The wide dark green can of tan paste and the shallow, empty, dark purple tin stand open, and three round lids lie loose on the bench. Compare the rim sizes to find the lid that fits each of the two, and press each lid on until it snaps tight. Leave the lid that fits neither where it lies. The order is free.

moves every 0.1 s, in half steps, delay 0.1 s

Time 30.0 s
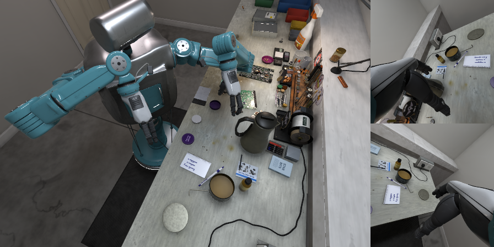C556 R463628336500600500540500408096t515488623i521606624m504606625e390596325 L537638370500600500460500592096t515512623i521394624m504394625e565639431

hold
Le504486515
Le508466534
Le509454546
Le505454544
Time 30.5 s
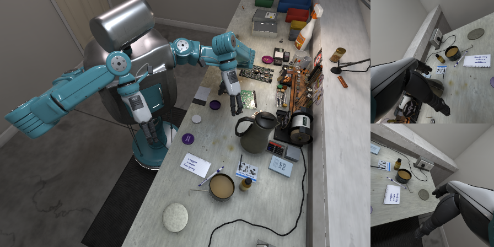C556 R463628336500600500540500408096t515488623i521606624m504606625e390596325 L537638370500600500460500592096t515512623i521394624m504394625e565636435

Le503458540
Le500460533
L500500500e500466530
Le498468524
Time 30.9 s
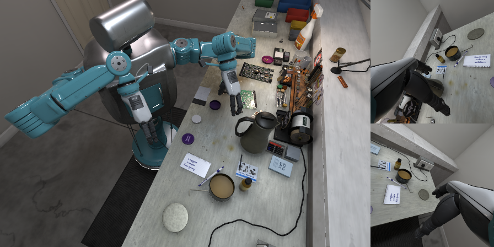C556 R463628336500600500540500408096t515488623i521606624m504606625e390596325 L537638370500600500460500592096t515512623i521394624m504394625e566627443

Le497472520
Le498474521
Re498498501 Le496476518
Re498498501 Le496478515
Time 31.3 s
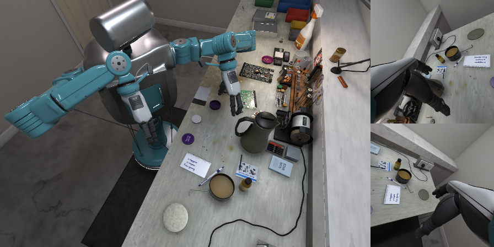C556 R463628336500600500540500408096t515488623i521606624m504606625e390596325 L537638370500600500460500592096t515512623i521394624m504394625e566620447

Re498498501 Le496480515
Le495480514
Le495482514
Le495480514
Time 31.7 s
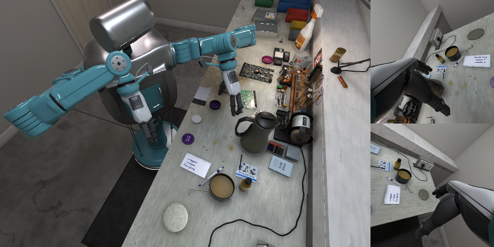C556 R463628336500600500540500408096t515488623i521606624m504606625e390596325 L537638370500600500460500592096t515512623i521394624m504394625e565616450

Le494480512
Le495480514
Le494480512
hold
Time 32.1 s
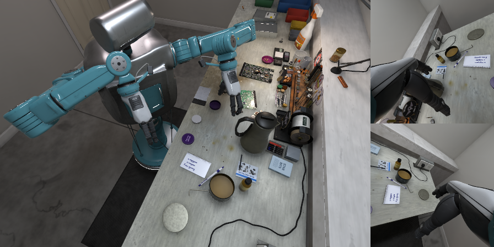C556 R463628336500600500540500408096t515488623i521606624m504606625e390596325 L537638370500600500460500592096t515512623i521394624m504394625e564612453

hold
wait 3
Lt500502500i500497499m500499500
Lt500509496i500490495m500494497
Lt500516491i500484490m500490493
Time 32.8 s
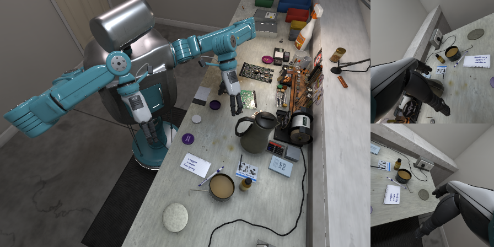C556 R463628336500600500540500408096t515488623i521606624m504606625e390596325 L537638370500600500460500592096t515513623i521394624m504394625e563610454

Lt503520487i500481487m500481487
Lt500516487i500484486m500482486
Lt501510491i500491491
Lt498504496i500496496m500494495
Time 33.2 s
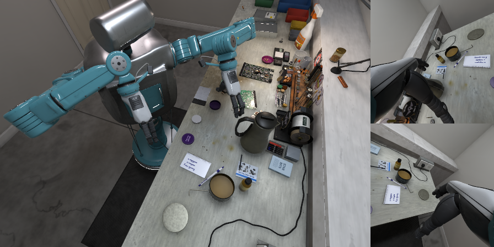C556 R463628336500600500540500408096t515488623i521606624m504606625e390596325 L537638370500600500460500592096t517533611i521375612m504376613e563610454

Lt498501498i500498498
Lt499500500i500499500
R486500495 L494506489
R470500490e460490500 L484514472500502500500t501499501i500502501m500501501
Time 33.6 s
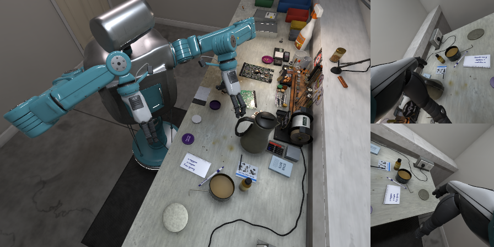C556 R463628336500600500540500408096t515488623i521606624m504606625e390596325 L537638370500600500460500592096t515536607i521370607m504370609e563610454

R446502481e428476507 L472522449498504501500t500498502i500503502
R424502475e406484508 L460528430497506500500t500499501
R411502472e398508504 L452534419497506500500t500499501e492460419
R407502470 L450538413496508501500e484462412
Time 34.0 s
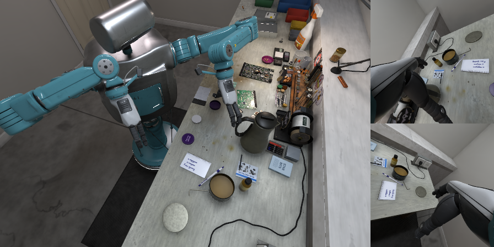C556 R452628332500600500540500408096t515488623i521606624m504606625e376593325 L532642360500600499462501593096t515535608i521373609m504371609e563605444

R415500474 L451538412497508502500t500499500
R428500477 L452538413497506502500t500495503i500504502m500503501
R447500482 L451538412496506501500t500497503i500503503m500503503
R465500486 L450538410496508501500t500497502i500502501m500501500
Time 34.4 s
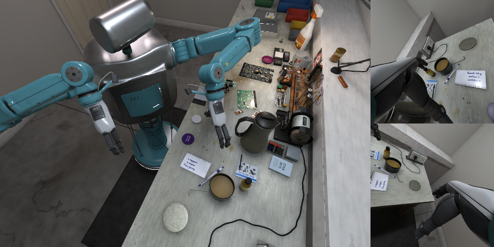C556 R434628327500600500540500408096t515488623i521606624m504606625e356598327 L521650342499600498467501594096t515533609i521374610m504372610e559598424

R480500493 L450538410496508501500t500502498i500498499m500499500e463502410
L450538413496506501500t500498502i500503503m500504504e459504416
L448538411496506501500i500503503m500504504e456512418
L447536410494508502500i500505504m500505504
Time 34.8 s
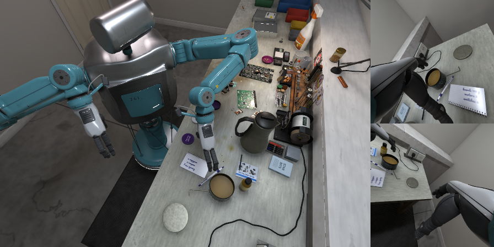C556 R429628325500600500540500408096t515488623i521606624m504606625e351600328 L511659323499600497472503596096t515532610i521375611m504373611e551599405

L450538410496508501500t500498502m500504503
L451538412496506501500t500498501i500503502m500504503
L451538412496506501500t500498501
L451538412496508501500t500498501i500503502m500503502e432538433
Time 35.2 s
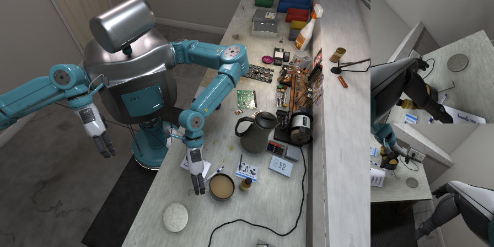C556 R429628325500600500540500408096t515488623i521606624m504606625e351600328 L501666307498600495476504597096t516528614i521380615m504379616e540605388

L453536410496508501500e427538440
L453536410494506502500t500498502i500503502m500502502e424546445
L457532420494506502500t500497502
L462528433t500497502i500502501m500502501
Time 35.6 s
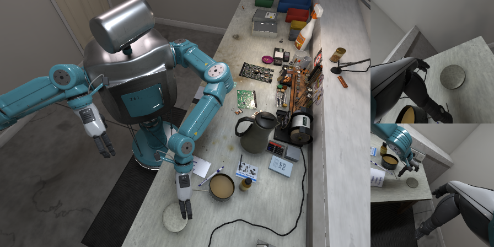C556 R429628325500600500540500408096t515488623i521606624m504606625e351600328 L491674288497600494482505598096t516526615i521383617m504382618e524614375

L472520449496504498500t500501499i500499500
L480514463t500498501i500500501e455538484
L492508479497502500500t500496502i500503501m500502501
Lt499500500i500501501m500500501
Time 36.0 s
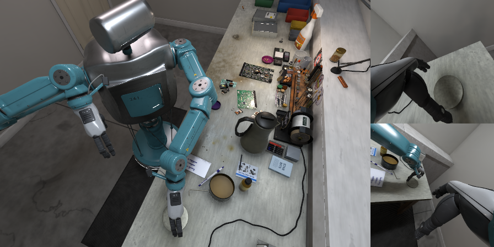C556 R429628325500600500540500408096t515488623i521606624m504606625e351600328 L483680274496600492485507599096t516524617i521383618m504384620e511623368

L500500497t501500500m500499500
Lt500501500m500499500
Li500501500m500501500
L500512500t500499500
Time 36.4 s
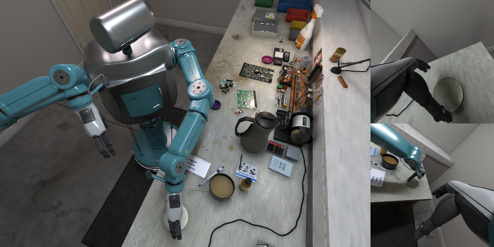C556 R429628325500600500540500408096t515488623i521606624m504606625e351600328 L482680273496600491485508599096t516522618i521384619m504384620e510624368

L498530501t500499500i500502501m500502501e500528500
L497548500t500498500i500502501m500501500e497548500
L499560498t500501499i500501500e493556500
L497554500t500499500i500501500m500501500e491548502
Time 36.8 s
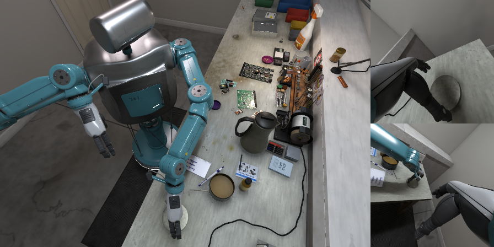C556 R429628325500600500540500408096t515488623i521606624m504606625e351600328 L482686273496600491485508599096t516521618i521386620m504386621e510630368

L497538500t500496502i500503501m500502501e492532503
L500520500t500492503i500505502m500503501e497518502
L500508500
hold
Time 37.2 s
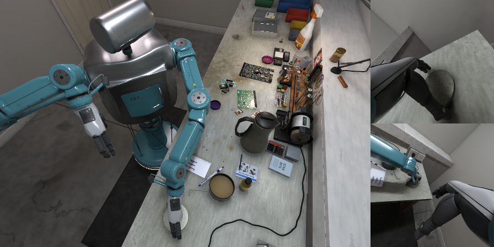C556 R429628325500600500540500408096t515488623i521606624m504606625e351600328 L482694273496600491485508599096t516517619i521390621m504388621e508637368

Lt500506499i500495499m500497500
Lt500503500i500498500m500501502
Lt500497503i500504503m500507504
Lt500489505i500512505m500512504
Lt500488504i500512504m500512502
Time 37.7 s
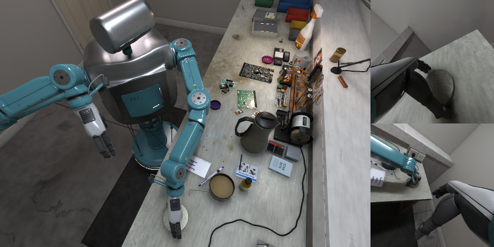C556 R429628325500600500540500408096t515488623i521606624m504606625e351600328 L482695273496600491485508599096t516517621i521390622m504390623e508637368

Lt500487502i500510501m500511500
Lt499500500i500502500m500501500
Lt500496501i500503501
Lt500495502i500503502m500500501
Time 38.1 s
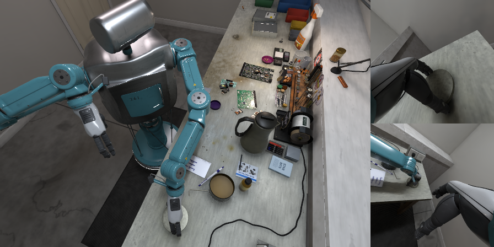C556 R429628325500600500540500408096t515488623i521606624m504606625e351600328 L482694273496600491485508599094t516510623i521401625m504399625e508637368

Lt500488503i500510501m500506501
hold
Lm500506500
hold
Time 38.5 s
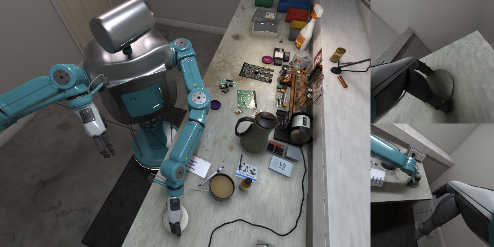C556 R429628325500600500540500408096t515488623i521606624m504606625e351600328 L482694273496599491485509599091t515508624i521405626m504399625e508637368

Lt500489502
L502504499
hold
L501502502
hold
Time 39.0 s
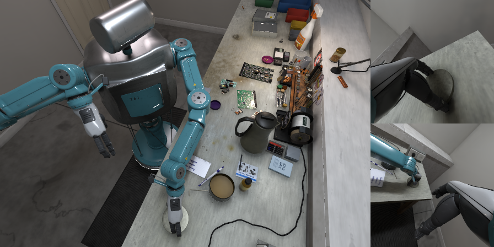C556 R429628325500600500540500408096t515488623i521606624m504606625e351600328 L482694273496599491485509599090t516507624i521406626m504399625e508637368

hold
L500500500t499491502m500508501
hold
hold
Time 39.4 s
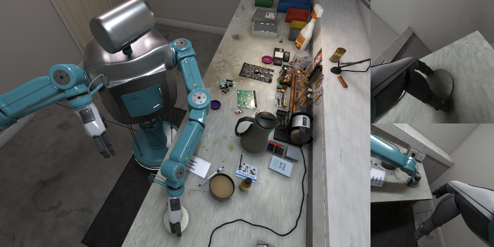C556 R429628325500600500540500408096t515488623i521606624m504606625e351600328 L482694273496600491485508599089t516507625i521407626m504398625e509637368

L500500500
L500498500
hold
hold
L500498500i500501500m501508500
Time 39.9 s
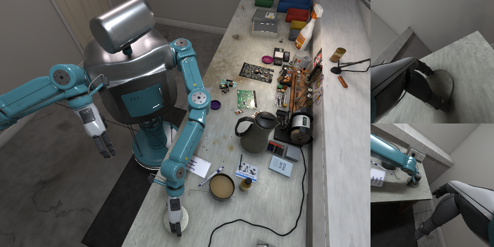C556 R429628325500600500540500408096t515488623i521606624m504606625e351600328 L482694273496600491485508599088t515507625i521408626m504398626e508637368

hold
hold
L500498500
hold
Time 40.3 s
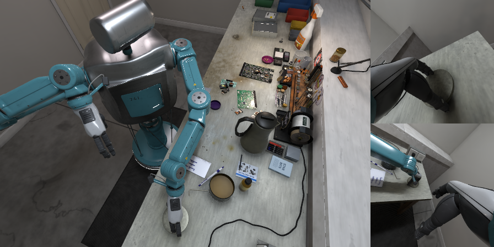C556 R429628325500600500540500408096t515488623i521606624m504606625e351600328 L482693273496600491485508599088t515507625i521409626m504398625e508637368

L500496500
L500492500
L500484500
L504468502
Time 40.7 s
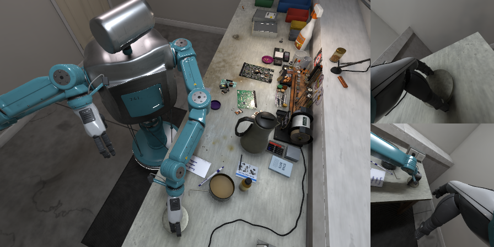C556 R429628325500600500540500408096t515488623i521606624m504606625e351600328 L482692273496600491485508599088t515506625i521409626m504398625e509636368

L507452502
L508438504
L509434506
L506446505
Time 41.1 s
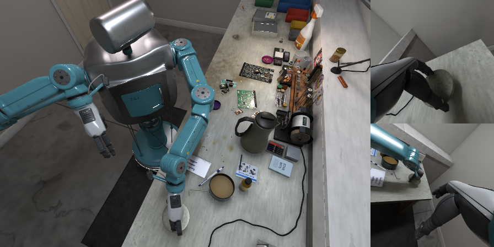C556 R429628325500600500540500408096t515488623i521606624m504606625e351600328 L483681274496600491485508599088t515506625i521409626m504398625e512631368

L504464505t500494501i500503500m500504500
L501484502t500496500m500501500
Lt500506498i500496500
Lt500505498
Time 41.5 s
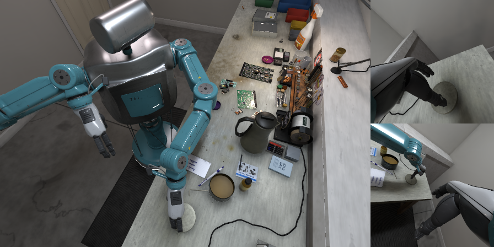C556 R429628325500600500540500408096t515488623i521606624m504606625e351600328 L484675275496600491485508599073t515497627i521411626m505406626e514627369

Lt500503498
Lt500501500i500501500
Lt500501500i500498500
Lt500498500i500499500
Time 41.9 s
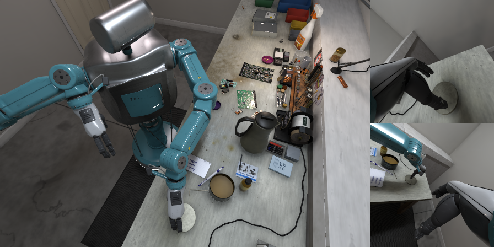C556 R429628325500600500540500408096t515488623i521606624m504606625e351600328 L484675274496600491485508599080t515502625i521407626m505406626e514627369

Lt500493500i500501500m500502500
L500502500t500491501i500504501m500503500
L506514498t500496501i500502500m500501500
L513530498t500503500i500499500m500498500e503510500
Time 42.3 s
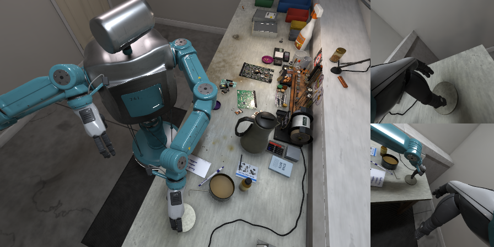C556 R429628325500600500540500408096t515488623i521606624m504606625e351600328 L484675274496600491485508599074t515496625i521407626m505408626e514627369

L519544496t500513499i500491499m500490500e501516502
L522550493t500509499i500495499m500495500
L519544496t500510499i500493499m500492500
L513532498t500510497i500491497m500490498
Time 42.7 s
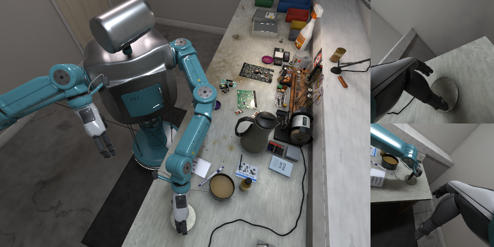C556 R429628325500600500540500408096t515488623i521606624m504606625e351600328 L487683274496600491485508599088t515504625i521402626m504401626e514631369

L508516497t500515494i500485494m500485495
L502504499
hold
hold
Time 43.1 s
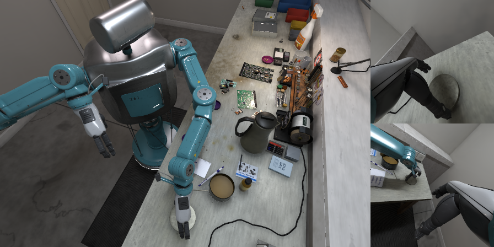C556 R429628325500600500540500408096t515488623i521606624m504606625e351600328 L489687273496600491485508599096t515519620i521388620m504387621e513634369

hold
hold
L500510500
L500522500
L500528500
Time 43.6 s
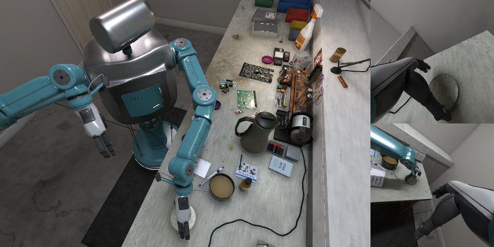C556 R429628325500600500540500408096t515488623i521606624m504606625e351600328 L489689273496600491485508599096t515520619i521386620m504386621e513634369

L500528500
L503524500
L503518500
L500510500
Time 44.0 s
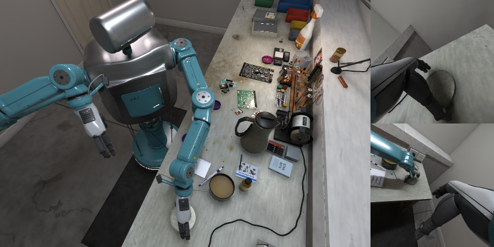C556 R429628325500600500540500408096t515488623i521606624m504606625e351600328 L489694273496600491485508599096t515520619i521386620m504386621e512637369

hold
hold
Lt500497502i500503502m500502502
Lt500491505i500508505m500508505
Lt500488505i500512505m500512504
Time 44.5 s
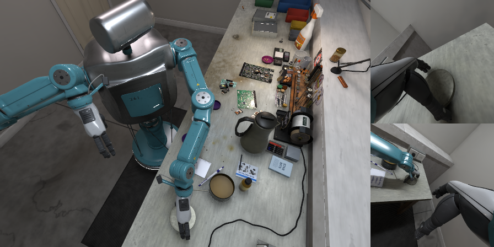C556 R429628325500600500540500408096t515488623i521606624m504606625e351600328 L489695273496600491485508599096t515520619i521387620m504386621e512638369

Lt500487504i500513504m500513503
Lt500488503i500510502m500512501
Lt500501500i500503501m500501500
Lt500497501i500504501m500501500
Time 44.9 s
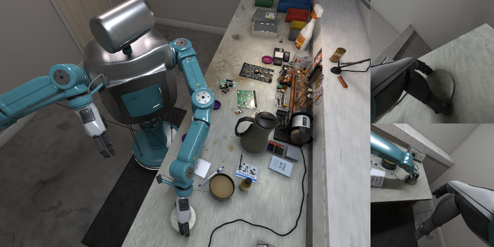C556 R429628325500600500540500408096t515488623i521606624m504606625e351600328 L489694273496600491485508599096t515512623i521399625m504398625e512638369

Lt500494501i500504501
hold
Lt500490503i500508501m500506500
Lt500489503i500509501m500507500
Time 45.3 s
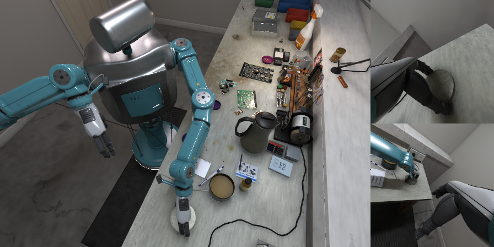C556 R429628325500600500540500408096t515488623i521606624m504606625e351600328 L489694273496600491485508599096t515512623i521400625m504397625e512638369

Lt500488504i500509501
L502504499t500490503i500507501
L502504499t500490503i500507501m500505501
hold
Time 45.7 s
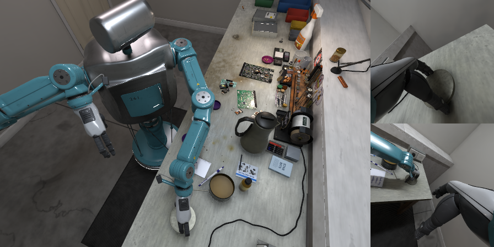C556 R429628325500600500540500408096t515488623i521606624m504606625e351600328 L489694273496599491485509599091t515509624i521405626m504400625e512638369

L501504502
L501504502
L500502500
hold
Li500504500m500507500
hold
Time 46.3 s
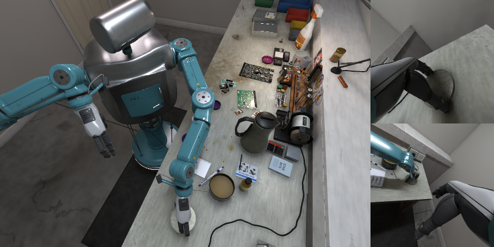C556 R429628325500600500540500408096t515488623i521606624m504606625e351600328 L489694273496599491485509599090t515508624i521407626m504400625e512637369

L500500500
hold
hold
L500498500
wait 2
L500498500
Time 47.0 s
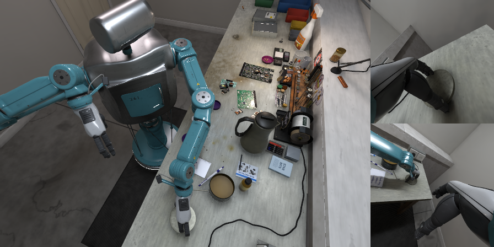C556 R429628325500600500540500408096t515488623i521606624m504606625e351600328 L489693273496600491485508599089t515508624i521409626m504400625e512637369

hold
L500498500
L500496500
L500492500
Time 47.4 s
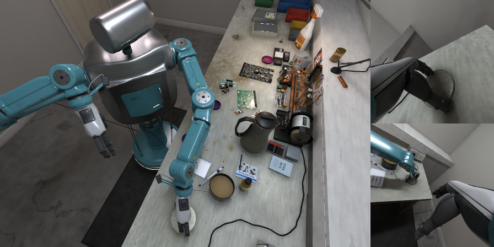C556 R429628325500600500540500408096t515488623i521606624m504606625e351600328 L489693273496600491485508599088t515508624i521409626m504400625e512637369

L500486500
L503472500
L505458504
L506440505e520464503
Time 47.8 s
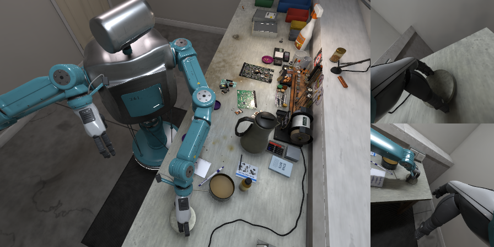C556 R429628325500600500540500408096t515488623i521606624m504606625e351600328 L489690273496600491485508599088t515508624i521410626m504400625e513635369

L508432507e520458503
L508442504
L505460504
L503480500t499491502m501508500
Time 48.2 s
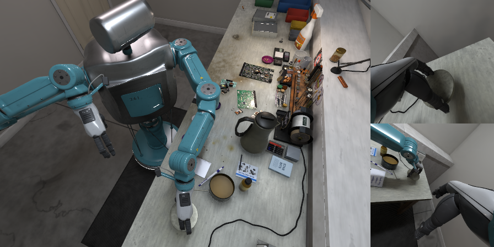C556 R429628325500600500540500408096t515488623i521606624m504606625e351600328 L491678274496600491485508599088t515508624i521410626m504399625e517628370

hold
L500500500
hold
L504500502
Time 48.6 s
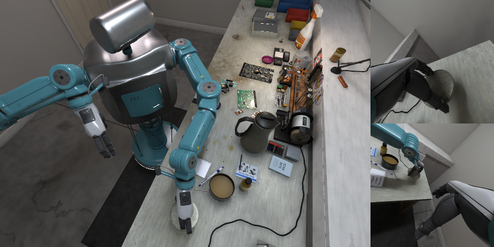C556 R429628325500600500540500408096t515488623i521606624m504606625e351600328 L491675274496600491485508599088t515508624i521410626m504399625e517627370

L516498511498496501500
L531496522500490503500
L555492536500484503500
L572492549498480504500e576488541
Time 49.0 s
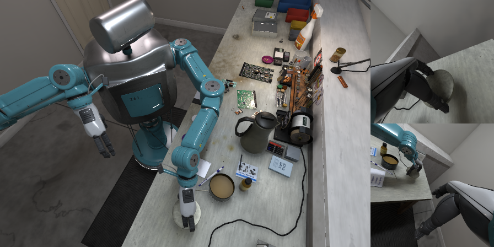C556 R429628325500600500540500408096t515488623i521606624m504606625e351600328 L494674277496599491482508598088t515508624i521410626m504399625e522627372

L582490556499478506500e581486552
L586490558499478506500e575490554
L585490556499478506500e569494558
L580492557499480506500e560496557
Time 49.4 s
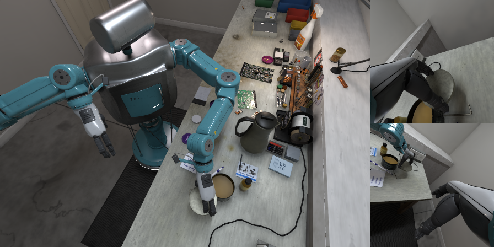C556 R429629325500600500540500408096t515488623i521606624m504606625e351601328 L511672288494599488467509594088t515508624i521410626m504399625e538624382

L570502550501486504500e550500553
L557512540501490502500
L540516527
L524514519
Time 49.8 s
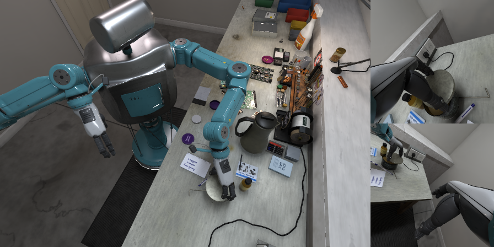C556 R429628325500600500540500408096t515488623i521606624m504606625e351600328 L526672298493599487456509589088t515508624i521410626m504399625e549624393

L512508509
hold
hold
hold
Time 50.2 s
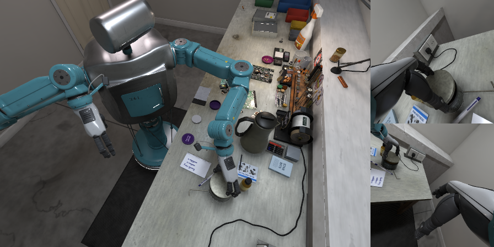C556 R429628325500600500540500408096t515488623i521606624m504606625e351600328 L529674300493599487455509589088t515508624i521410626m504399625e551625396

hold
L500506500
L500512500
L500514500
L502514499
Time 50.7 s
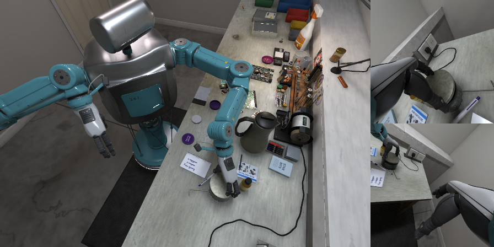C556 R429628325500600500540500408096t515488623i521606624m504606625e351600328 L529676300493599487455508589088t515508624i521410626m504399625e551626396

L500512500
L500510500
L500508500t501492502i499500500
L500508500
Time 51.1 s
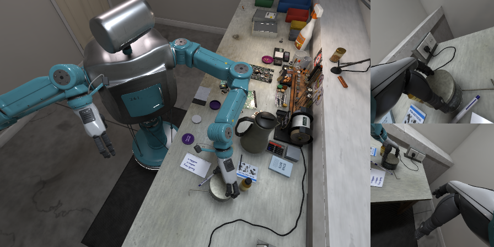C556 R429628325500600500540500408096t515488623i521606624m504606625e351600328 L529678300493599487456508589088t515508624i521410626m504399625e551627396

L500506500
Lt500494501m500506500
Lt499500500m500497500
Lt499504499m500494500
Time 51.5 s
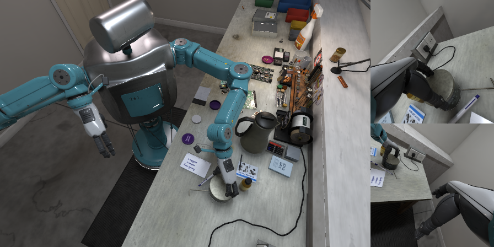C556 R429628325500600500540500408096t515488623i521606624m504606625e351600328 L529679300493599487456509589082t516504625i520410626m505405625e551628396

Lt500504499i500498500m500493500
Lt500504499i500497500m500494500
L500502500t500504499i500496500m500495500
Lt500506497i500493500m500493499
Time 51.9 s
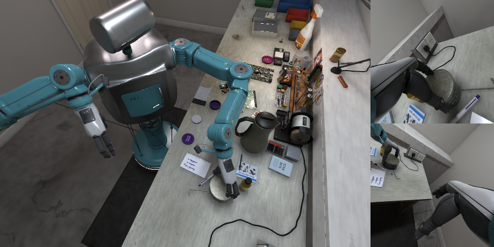C556 R429628325500600500540500408096t515488623i521606624m504606625e351600328 L530679300493599487455509589090t515508624i520409626m505399625e551628396

Lt500512494i501482495m499489496
Lt499511494i501481493m499490495
Lt500507496
Lt500502499
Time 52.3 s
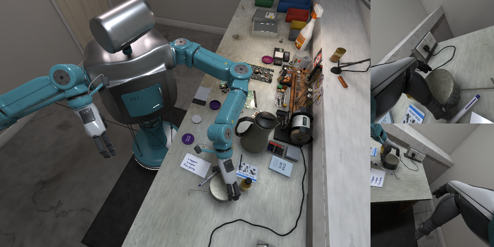C556 R429628325500600500540500408096t515488623i521606624m504606625e351600328 L530679300493599487455508589096t515520619i521390621m504387621e551628396

hold
L500502500
L499510498505500496500
L499518496511500492500
L498522494513498488500
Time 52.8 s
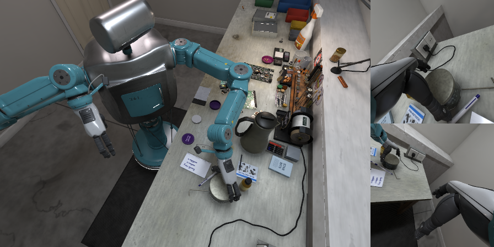C556 R429628325500600500540500408096t515488623i521606624m504606625e351600328 L529680300494599488456508589096t515521618i521386619m504385620e551628395

L499520496513498488500
L500514497
L500504500503500498500
hold
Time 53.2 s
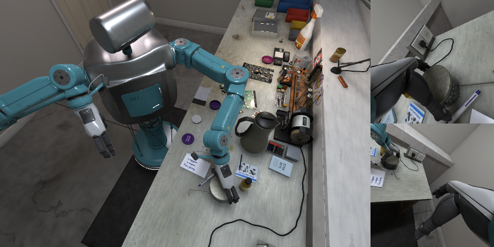C556 R429628325500600500540500408096t515488623i521606624m504606625e351600328 L530684300501600497455503589096t515521618i521386619m504385620e547628391

L500500500
Lt500497502i500501501m500502502
Lt500491505i500507505m500508505
Lt500488506i500511506m500512505
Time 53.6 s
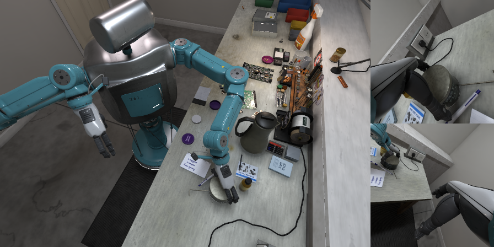C556 R429628325500600500540500408096t515488623i521606624m504606625e351600328 L530684300501600497455503589096t515520619i521386620m504386621e547628391

Lt500494503i500505502m500500499
Lt500495501i499505501m500498498
Lt500486502i499509502m500500499
Lt501486503i499508502
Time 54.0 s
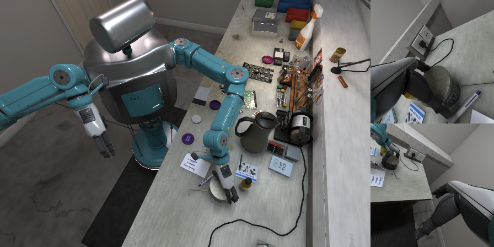C556 R429628325500600500540500408096t515488623i521606624m504606625e351600328 L530684299501600497455504589096t515517621i521388622m504390622e547628391

L501506502t501493501i500504501m501500500
L500510503t500502499i500503500m500498499
L500514503i500502500
L500516503
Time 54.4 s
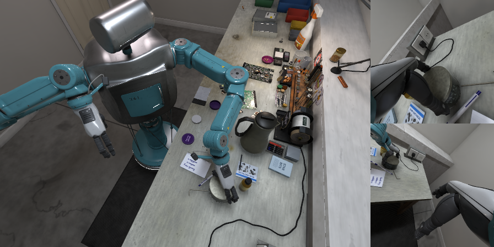C556 R429628325500600500540500408096t515488623i521606624m504606625e351600328 L530684299501600496455504589096t515512622i521390622m504390622e547628391

L500520503t500498500i500501499
L500524503i500501499
L500526503i501501499e498502497
L501528504t499499500i501502500
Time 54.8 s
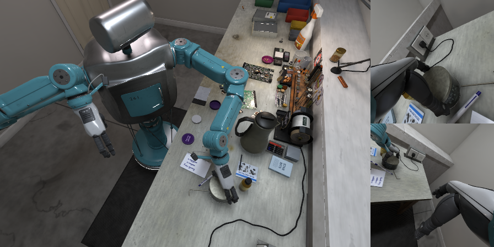C556 R429628325500600500540500408096t515488623i521606624m504606625e351600328 L530685299502600495455506589096t515512622i521389622m504390622e547629391

Li501504500
L501522504
hold
Li499505501
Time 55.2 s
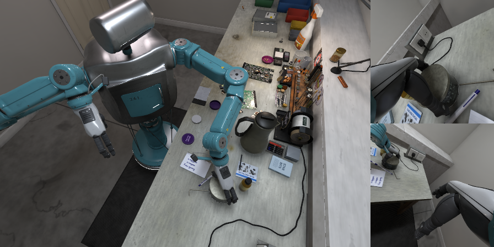C556 R429628325500600500540500408096t515488623i521606624m504606625e351600328 L529687299501600496455505589096t515512621i522388621m504390622e547629390

Lt500497501i499505502m500501500
Lt500496502i499506503
Lt500495502i499507503m500501501
L502504503i499508503m500501501
L502498503t501493502m500501501
L502496503
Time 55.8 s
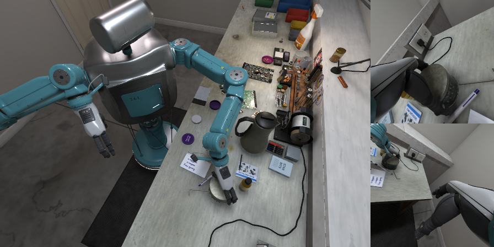C556 R429628325500600500540500408096t515488623i521606624m504606625e351600328 L529687299501600496455504589096t515512622i522388620m504391623e547629390

L501492502t500495501
L501490502
L500490500t500495501i499508503m500501500
hold
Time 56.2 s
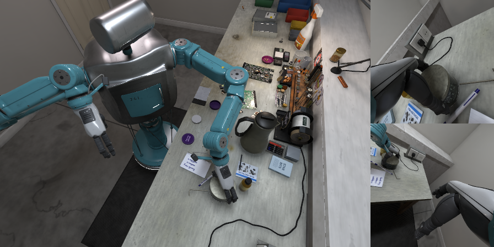C556 R429628325500600500540500408096t515488623i521606624m504606625e351600328 L530686300501600497455503589096t515510623i522390621m504391623e547629390

hold
hold
L500494500
L500490500
L500488500
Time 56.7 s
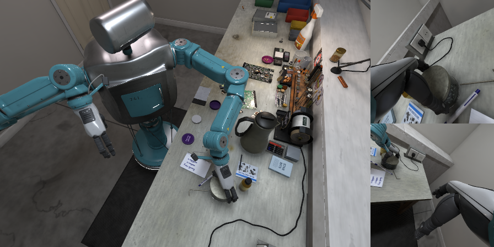C556 R429628325500600500540500408096t515488623i521606624m504606625e351600328 L530685300501600497455503589096t515510623i522392622m504392623e547628390

L500488500
Li499504501
L500494500
hold
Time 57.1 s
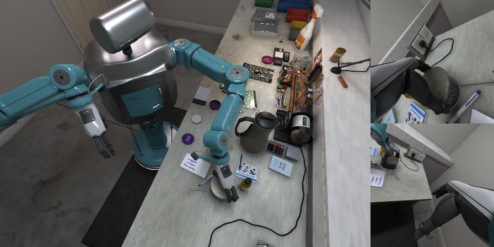C556 R429628325500600500540500408096t515488623i521606624m504606625e351600328 L530684300501600497455503589096t515510623i522393622m504392623e547628391

Li500503501
hold
L498502501
L500506500t499496501
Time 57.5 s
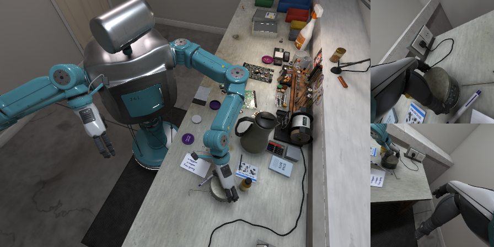C556 R429628325500600500540500408096t515488623i521606624m504606625e351600328 L530683300501600497455503589096t515510623i521393622m504392623e547627391

L500506500
L501510502t499497501i500502501
Lt500499500i500501500
Lt501500500i500499500m500499500
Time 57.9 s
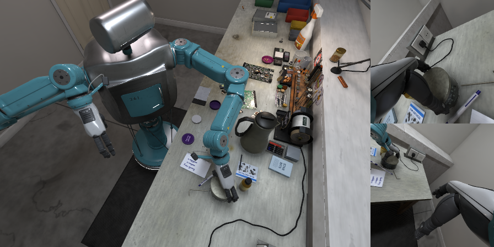C556 R429628325500600500540500408096t515488623i521606624m504606625e351600328 L530684300501600497455503589096t515510623i522393622m504392623e547628391

Lt500501499i500499499m500498499
Lt500502499i500498499m500497499
Lt500503498i500498498m500497498
Lt500506498i500493496m500494497
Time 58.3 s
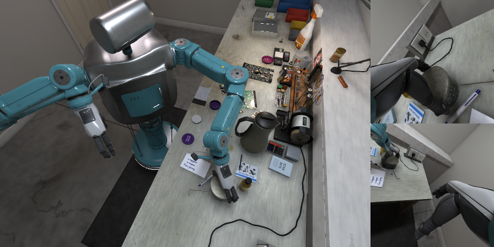C556 R429629325500600500540500408096t515488623i521606624m504606625e351600328 L530685300501600497455503589096t515511622i522391621m504390622e547628391

Lt498509497i499493496m500494497
Lt498508497i499495498
Lt499506497m500497498
Li500499500m500498499
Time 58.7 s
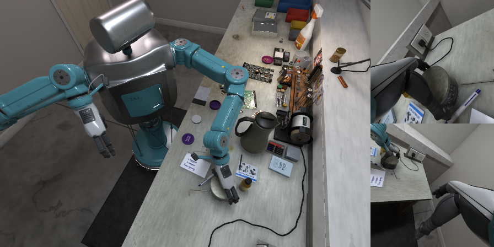C556 R429628325500600500540500408096t515488623i521606624m504606625e351600328 L530685300501600497455503589096t514519619i521384618m504385619e547628391

Lt500502499
Lt501501499
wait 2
L500482500
L498460501
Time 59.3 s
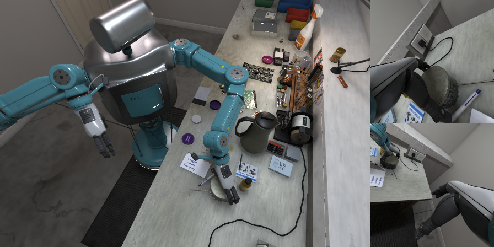C556 R429628325500600500540500408096t515488623i521606624m504606625e351600328 L530685300501600497455503589096t515523617i521383618m504382618e547628391

L491438512
L485430526e512460516
L471446554e522464529
L458472577t500499501i500501501m500501501e526480535
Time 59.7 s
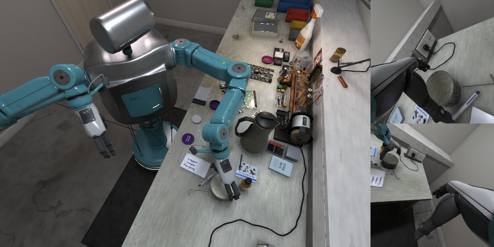C556 R429628325500600500540500408096t515488623i521606624m504606625e351600328 L528674302501600497455503589096t515523616i521383618m504382618e548623392

L452492589t500498501i500503501m500501500e526490538
L452500589503498500500t500500501i500503502m500502502e521490534
L450506590503494500500t500496503m500502502
L450514590503492500500t501493503i500505502m500502501
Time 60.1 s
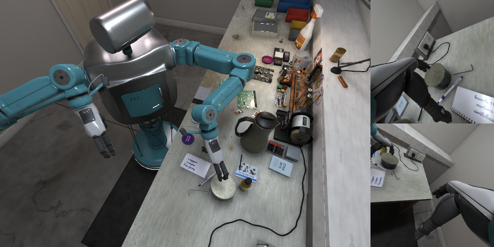C556 R429628325500600500540500408096t515488623i521606624m504606625e351600328 L519670320501600497455504589096t515522617i521385619m504383619e554619400

L452522589504490502500t501500500i500503501m500502501
L455524586504488502500t500496502i500507504m500507504
L455526586504488502500t500493504i500508505m500512505e499506496
L455528584504488502500i500510504m500512504e497506490
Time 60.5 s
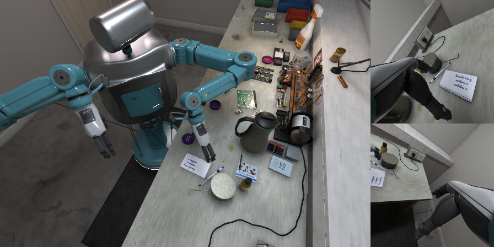C556 R429629325500600500540500408096t515488623i521606624m504606625e351600328 L509673339501600498448503586096t515519619i521389621m504387621e556621403

L460526573504490502500t500489503i500510502m500511501e490508483
L466520561504492502500t500492502i500503501m500501500
L475516544503494500500t500484504i500507503m500503501
L483512528503494500500t500502500i500504500m500504500
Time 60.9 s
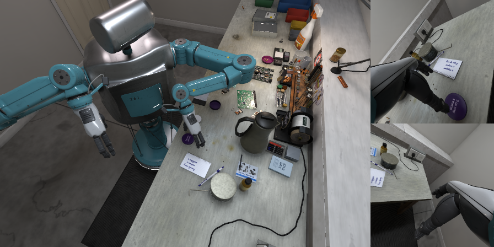C556 R429628325500600500540500408096t515488623i521606624m504606625e351600328 L500678354500600499442501582092t515507624i521401625m504400625e554622401

L492506513t500499499i500503499
Li500500499
Lm500501500
Lt500495501i500504501m500503501
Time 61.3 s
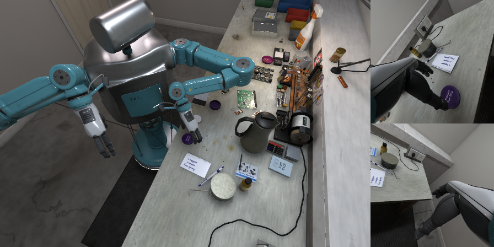C556 R429628325500600500540500408096t515488623i521606624m504606625e351600328 L498680358500600500440500580085t515504625i521405626m504403625e553624399

Lt500499500i500500499m500501500
R500496500 L500502500i500499499
R500492500 Lm500499500
R498488501e503500498 Li500499500e497492502
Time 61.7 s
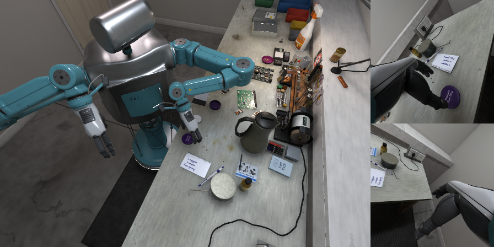C556 R429628325500600500540500408096t515488623i521606624m504606625e351600328 L498680358500600500440500580081t515501625i521405625m504405625e553624399

R498484501e505498496 Le496488505
R498480501e504492499 Le496488505
R500478500e503486500 Le496490505
R502474499e504482502 L500502500e496488508
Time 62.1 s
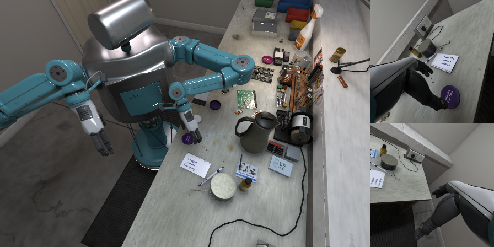C556 R429625325500600500540500408096t515488623i521606624m504606625e352599328 L498680358500600500440500580083t515502624i521404625m504404625e553622400

R500468500e502478503 Le494486509
R498466501e501476504 Le494484509
R500464500e501472504 Le494482509
R500462500e502468506 Le493480510
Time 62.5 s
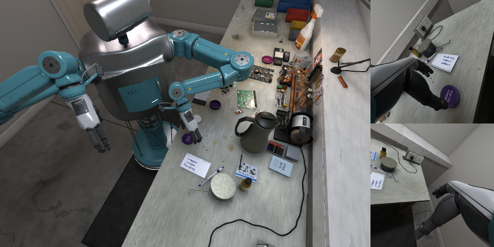C556 R429618325500600500540500408096t515488623i521606624m504606625e352595329 L498680358500600500440500580083t515502624i521404625m504404625e552619401

R500460500e500466507 Le493478510
R500456500e500464507 L500502500e492478509
R500456500e502464506 Le492480509
R500456500e502464506 Le492478509
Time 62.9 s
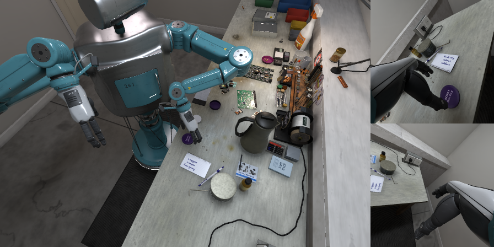C556 R429609325500600500540500408096t515488623i521606624m504606625e353587330 L498680358500600500440500580083t515502624i521404625m504404625e550614403

R500456500e502462506 Le492478509
R500454500e500462507 Le490478507
R500454500e502462506 Le490478507
R502456499e500462507 L500500500e490478507
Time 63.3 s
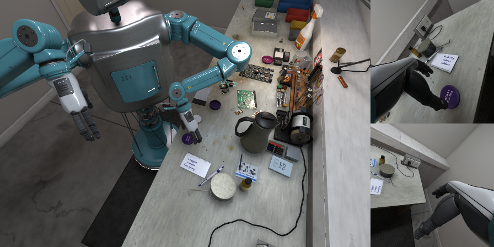C556 R429599325500600500540500408096t515488623i521606624m504606625e353579332 L498680358500600500440500580083t515502624i521404625m504404625e548609405

R502458499e500462507 Le490478507
R500460500e499464506 Le489478506
R500460500e499464506 L500498500e489476506
R500464500e499464506 Le489476506
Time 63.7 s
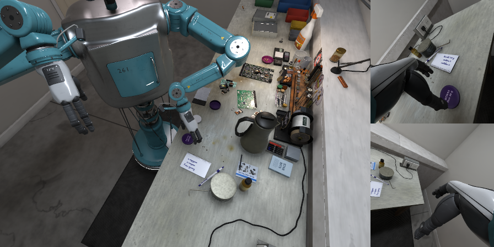C556 R429590325500600500540500408096t515488623i521606624m504606625e353571333 L498680358500600501440499580083t515502624i521404625m504404625e546605406

R500466500e498466504 Le488478504
R500470500e498470504 Le490480503
R502474499e500476503 Le492484503
R502478499e501480502 L500498500e494488502
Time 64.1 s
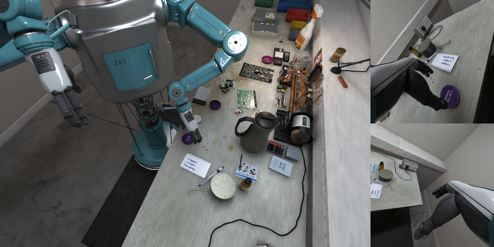C556 R429583325500600500540500408096t515488623i521606624m504606625e353564334 L498680358500600500440500580083t515502624i521404625m504404625e543600407

R500482500e501484502 Le495490504
R499486498
R500488500
Re502498499 Le497496500
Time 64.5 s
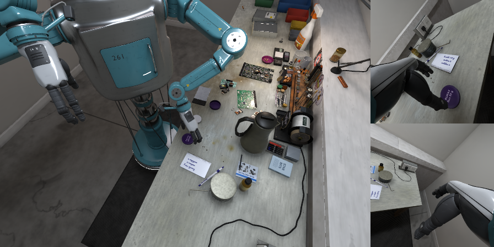C556 R429579325500600500540500408096t515488623i521606624m504606625e353561334 L498680358500600500440500580083t515502624i521404625m504404625e542598407

hold
hold
hold
hold
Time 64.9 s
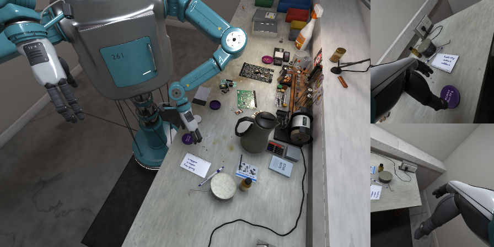C556 R429578325500600500540500408096t515488623i521606624m504606625e354560334 L498680358500600500440500580083t515502624i521404625m504404625e541598407

hold
L496510505t500499500i500501500m500501500
L492526513t500498500i500502500m500502500
L490540517t500495501i500504501m500501500
L490548517t500499500i500501500m500501500
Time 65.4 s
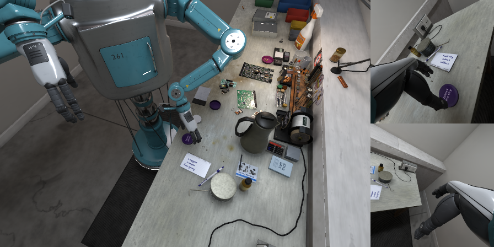C556 R429578325500600500540500408096t515488623i521606624m504606625e354560334 L498681359500600500440500580082t515502624i521405625m504405625e541599407

L494546512e487526500
L498540507e488520497
L498530501
L498522501
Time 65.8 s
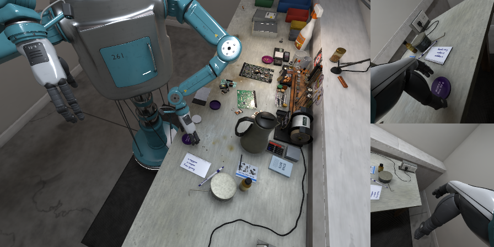C556 R429578325500600500540500408096t515488623i521606624m504606625e354560334 L496692362500600500440500580079t515500624i521406625m504406625e538605407

L500512500
hold
hold
Lt500497500i500504500m500503500
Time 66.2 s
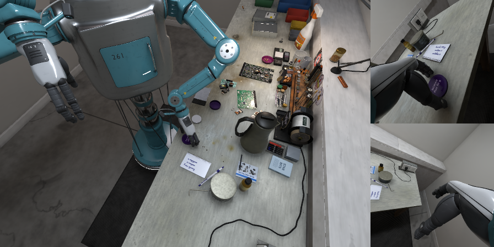C556 R429578325500600500540500408096t515488623i521606624m504606625e354560334 L496695362500600500440500580079t515500624i521406625m504406625e537607408

Lt500495500i500506500m500505500
Li500506500
Lt500495500i500506500m500505500
Lt500495500i500506500m500505500
Lt500495500i500506500m500505500
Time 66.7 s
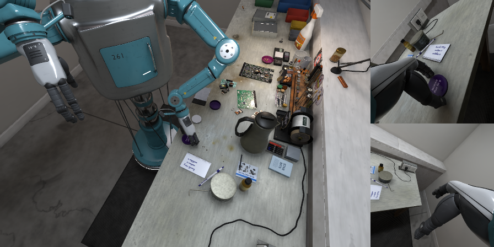C556 R429578325500600500540500408096t515488623i521606624m504606625e354560334 L496695362500600500440500580067t515494624i521414625m504411625e537607408

Lt500496500i500506500m500505500
Lt500501500i500501500m500505500
Lt500501500m500505500
Lm500505500
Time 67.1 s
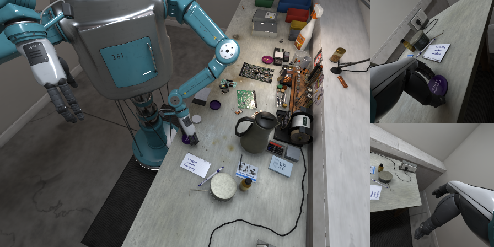C556 R429578325500600500540500408096t515488623i521606624m504606625e354560334 L496695362500600500440500580061t515493624i521417625m504417625e537607408

L500500500m500505500
Lm500505500
L500498500t500496500i500502500m500499500
Lt500491500i500505500m500500499
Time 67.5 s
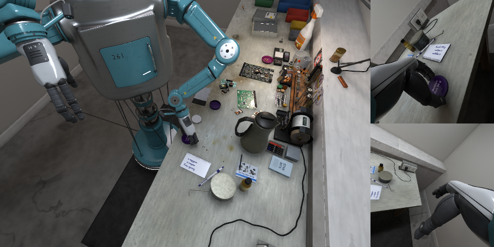C556 R429578325500600500540500408096t515488623i521606624m504606625e354560334 L496695362500600500440500580060t515494624i521417625m504420625e537607408

hold
Li500505500m500503500
L502500499m500503500
L502498499t500493500i500505500
Lm500503500
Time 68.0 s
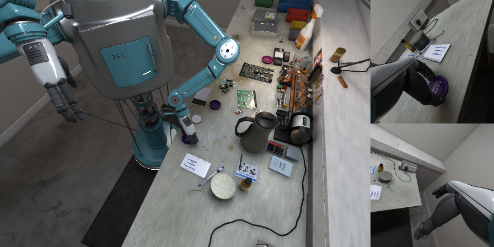C556 R429578325500600500540500408096t515488623i521606624m504606625e354560334 L496694362500600500440500580055t515490624i521420625m504420625e537607408

Lt500493500i500504500
L501500502t500494499i500504499m500503500
Lt500494499i500505499m500504500
L500500500
L500498500i500503500
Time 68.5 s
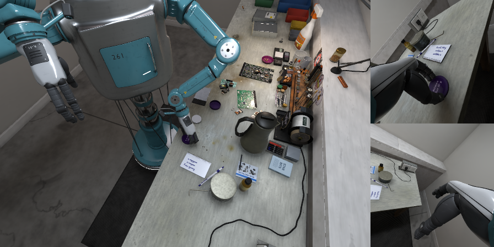C556 R429578325500600500540500408096t515488623i521606624m504606625e354560334 L496694362500600500440500580047t515485624i521425625m504423625e538607408

hold
L499498498
L499498498
L500496500
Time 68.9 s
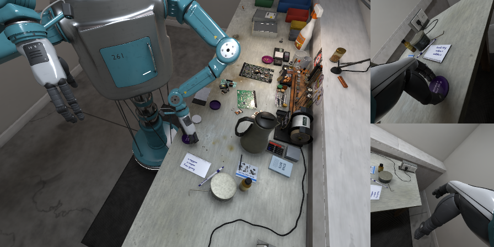C556 R429578325500600500540500408096t515488623i521606624m504606625e354560334 L496693362500600500440500580046t515486624i521425625m504423625e538606408

L500496500
L500494500
L498492501
R499500498 L502480506
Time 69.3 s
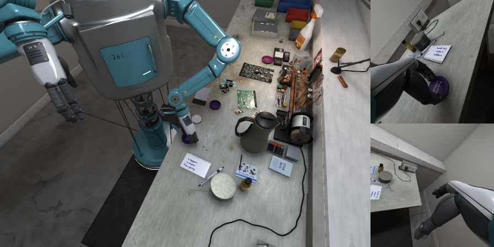C556 R429578325500600500540500408096t515488623i521606624m504606625e354560334 L496693362500600500440500580046t515486624i521425625m504423625e538606408

L507468510
R500500500 L507466510e516476505
L506472508e512478503
L502484506
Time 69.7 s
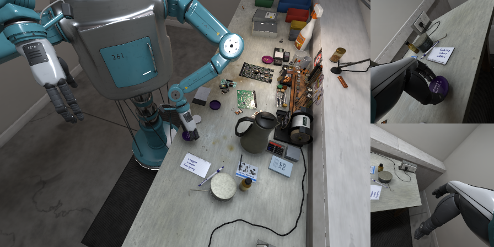C556 R429578325500600500540500408096t515488623i521606624m504606625e354560334 L497687363500600500440500580046t515486624i521425625m504423625e541603409

hold
L500500500
hold
L501500502
L511500514
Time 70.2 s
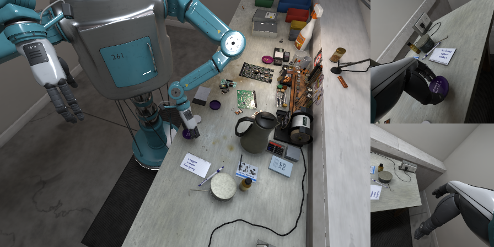C556 R429578325500600500540500408096t515488623i521606624m504606625e354560334 L497685364500600500440500580046t515486624i521425625m504423625e542601409

L523498530
L536498548
L548496564
L555496574e548492587
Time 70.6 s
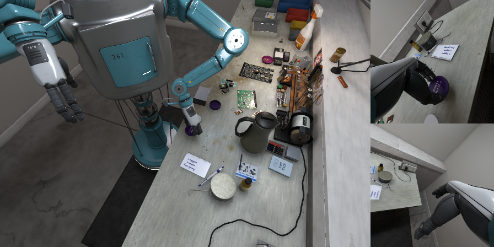C556 R429578325500600500540500408096t515488623i521606624m504606625e354560334 L502684370500600500440500580046t515486624i521425625m504423625e546600415

L559496578e546492601
L560496580e540490613
L559496578e531486614
L559496578e523480620
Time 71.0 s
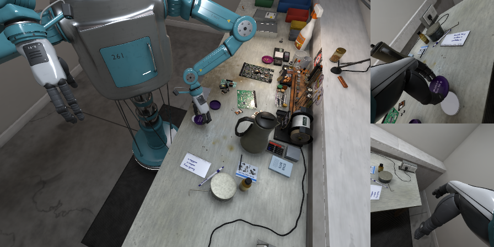C556 R429578325500600500540500408096t515488623i521606624m504606625e354560334 L514683386500600500440500580046t515485624i521425625m504424625e555598436

L559498578
L558500574
L554502569
L546508561
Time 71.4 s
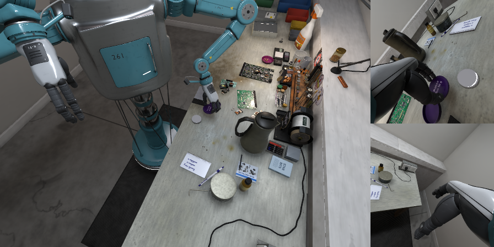C556 R429578325500600500540500408096t515488623i521606624m504606625e354561334 L527683403500600500440500580046t515486624i521425625m504424625e559592460

L537516552
L528516537
L518512524
L508506511
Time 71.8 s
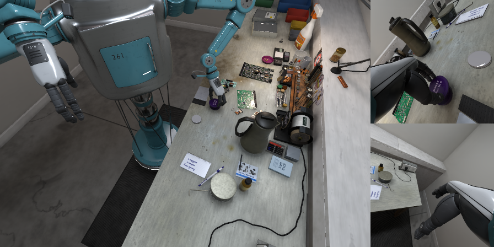C556 R429578325500600500540500408096t515488623i521606624m504606625e354561334 L535685414500600500440500580046t515486624i521425625m504424625e558588472

hold
hold
L501506504
L502512506
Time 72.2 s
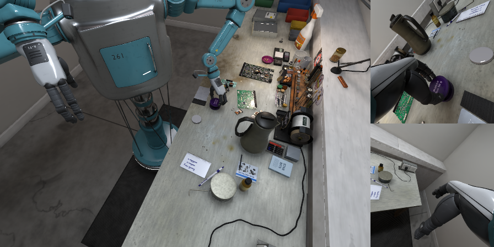C556 R429578325500600500540500408096t515488623i521606624m504606625e354560334 L536686415500600500440500580046t515486624i521425625m504424625e558587473

L501516504
L500516500
L500514500
L500510500
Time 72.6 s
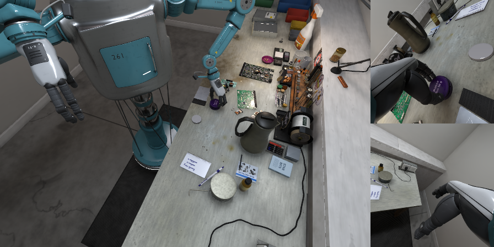C556 R429578325500600500540500408096t515488623i521606624m504606625e354560334 L536689416500600500440500580046t515486624i521425625m504424625e558589471

L501510502
L500514503
L500518503
L500520503
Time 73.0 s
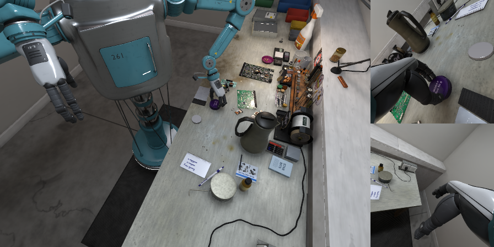C556 R429578325500600500540500408096t515488623i521606624m504606625e354560334 L536690416500600500440500580046t515486624i521426625m504424625e558589471

L500522503
hold
L500514503
L499506506
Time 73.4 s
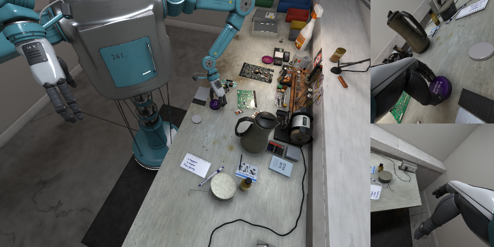C556 R429578325500600500540500408096t515488623i521606624m504606625e354560334 L536690416501600499440501580046t514487624i521427625m504425624e558590470

L498498504
L500490503
L500484500
L500482500
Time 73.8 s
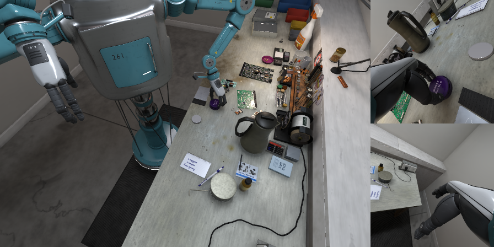C556 R429578325500600500540500408096t515488623i521606624m504606625e354561334 L536690416500600500440500580046t515486624i521425625m504424625e558589471

hold
L500496500
hold
hold
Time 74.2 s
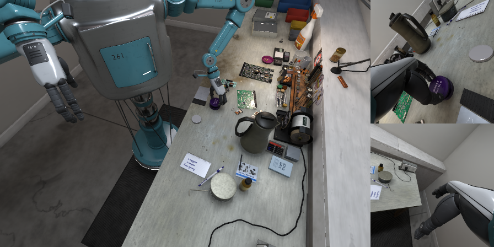C556 R429578325500600500540500408096t515488623i521606624m504606625e354560334 L536687416500600500440500580046t515486624i521425625m504424625e557587473

L499504496
L498508494
L498512497
L500512500
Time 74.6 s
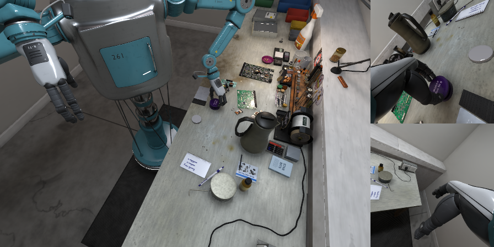C556 R429578325500600500540500408096t515488623i521606624m504606625e354560334 L536688415500600500440500580046t515486624i521425625m504424625e558588472

L500510500
L500510500
L500510500
L500514500
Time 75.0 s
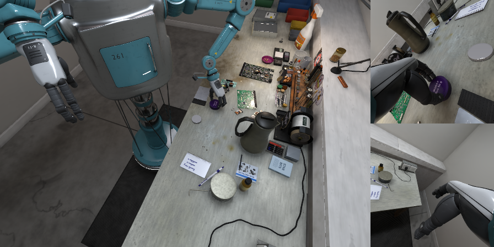C556 R429578325500600500540500408096t515488623i521606624m504606625e354560334 L536690415500600500440500580046t515486624i521426625m504424625e558590471

L500518500
L498520501
L500522503
hold
L500514503
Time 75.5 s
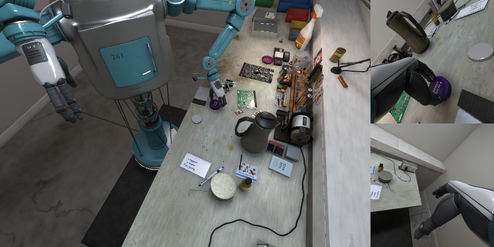C556 R429578325500600500540500408096t515488623i521606624m504606625e354560334 L536690415501600499440501580046t514487624i521427625m504425624e558590470

L498506504
L498496504
L500490503
L500484500
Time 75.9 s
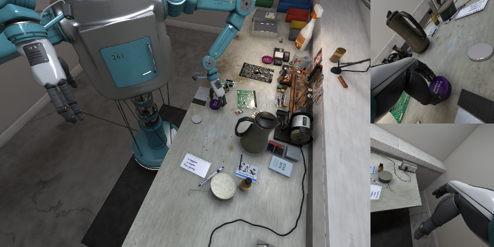C556 R429578325500600500540500408096t515488623i521606624m504606625e354561334 L536690415500600500440500580046t515486624i521426625m504424625e558590471

L500482500
hold
hold
hold
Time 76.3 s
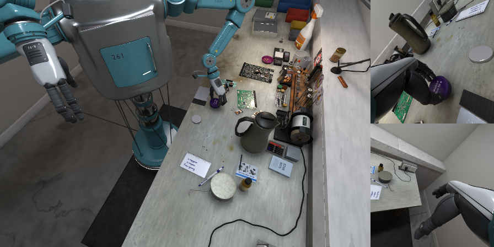C556 R429578325500600500540500408096t515488623i521606624m504606625e354560334 L536687416500600500440500580046t515486624i521425625m504424625e557588473

L499506498
L500514500
L500514500
L501512502
hold
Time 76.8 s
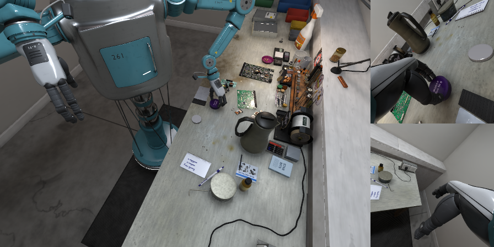C556 R429578325500600500540500408096t515488623i521606624m504606625e354560334 L536689415500600500440500580046t515486624i521425625m504424625e558589471

hold
Lt501498500i500498500m500498500
Lt500506500i500490500m500491500
Lt500511500i500485500m500487500
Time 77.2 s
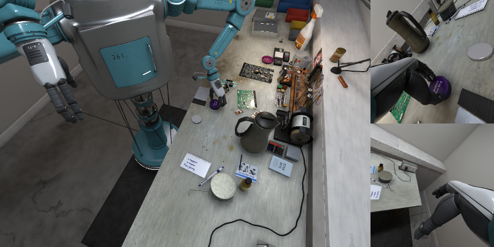C556 R429578325500600500540500408096t515488623i521606624m504606625e354560334 L536690415500600500440500580046t515486624i521425625m504424625e558590471

Lt500512500i500486500m500487500
hold
hold
hold
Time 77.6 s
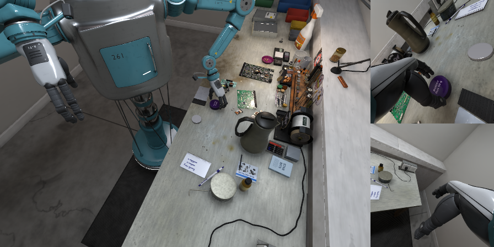C556 R429578325500600500540500408096t515488623i521606624m504606625e354560334 L536690415500600500440500580072t515497624i521410625m504410625e558590471

L499498498
L499486498
L500468500
L506446501
L514430502
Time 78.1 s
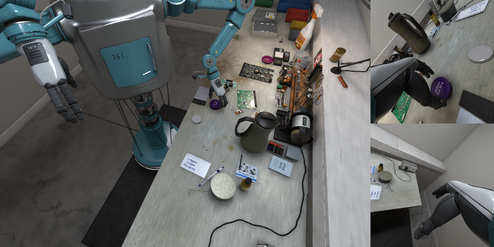C556 R429578325500600500540500408096t515488623i521606624m504606625e354560334 L536687415500600500440500580074t515497624i521409625m504409625e557588473

L527426502
L538432501
L543442500
L538454501
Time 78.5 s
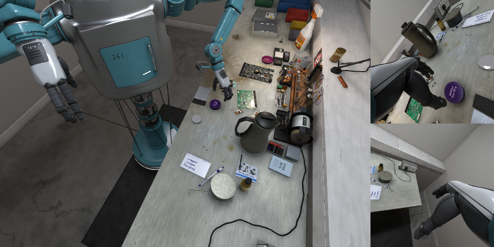C556 R429578325500600500540500408096t515488623i521606624m504606625e354560334 L541672416500600500440500580074t515498624i521409625m504409625e554578486

L528468501
L518478501
L510490500
hold
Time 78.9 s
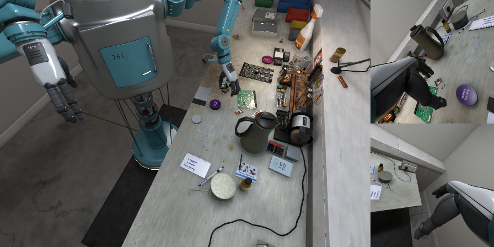C556 R429578325500600500540500408096t515488623i521606624m504606625e354560334 L547665416500600500440500580074t515498624i521409625m504409625e550573492

hold
hold
hold
hold
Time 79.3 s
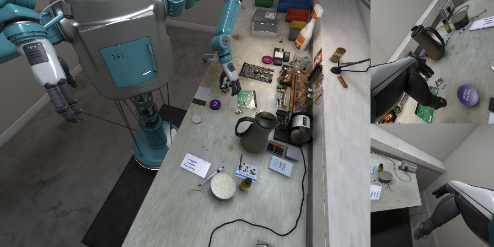C556 R429578325500600500540500408096t515488623i521606624m504606625e354560334 L548664416500600500440500580074t515498624i521409625m504409625e550573492

hold
hold
hold
hold
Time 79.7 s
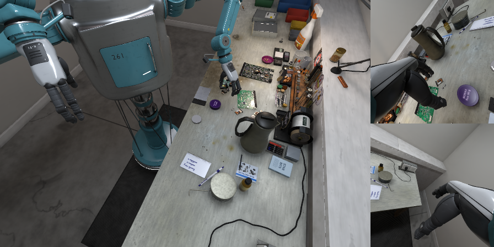C556 R429578325500600500540500408096t515488623i521606624m504606625e354560334 L548664416500600500440500580074t515498624i521409625m504409625e550573492

done
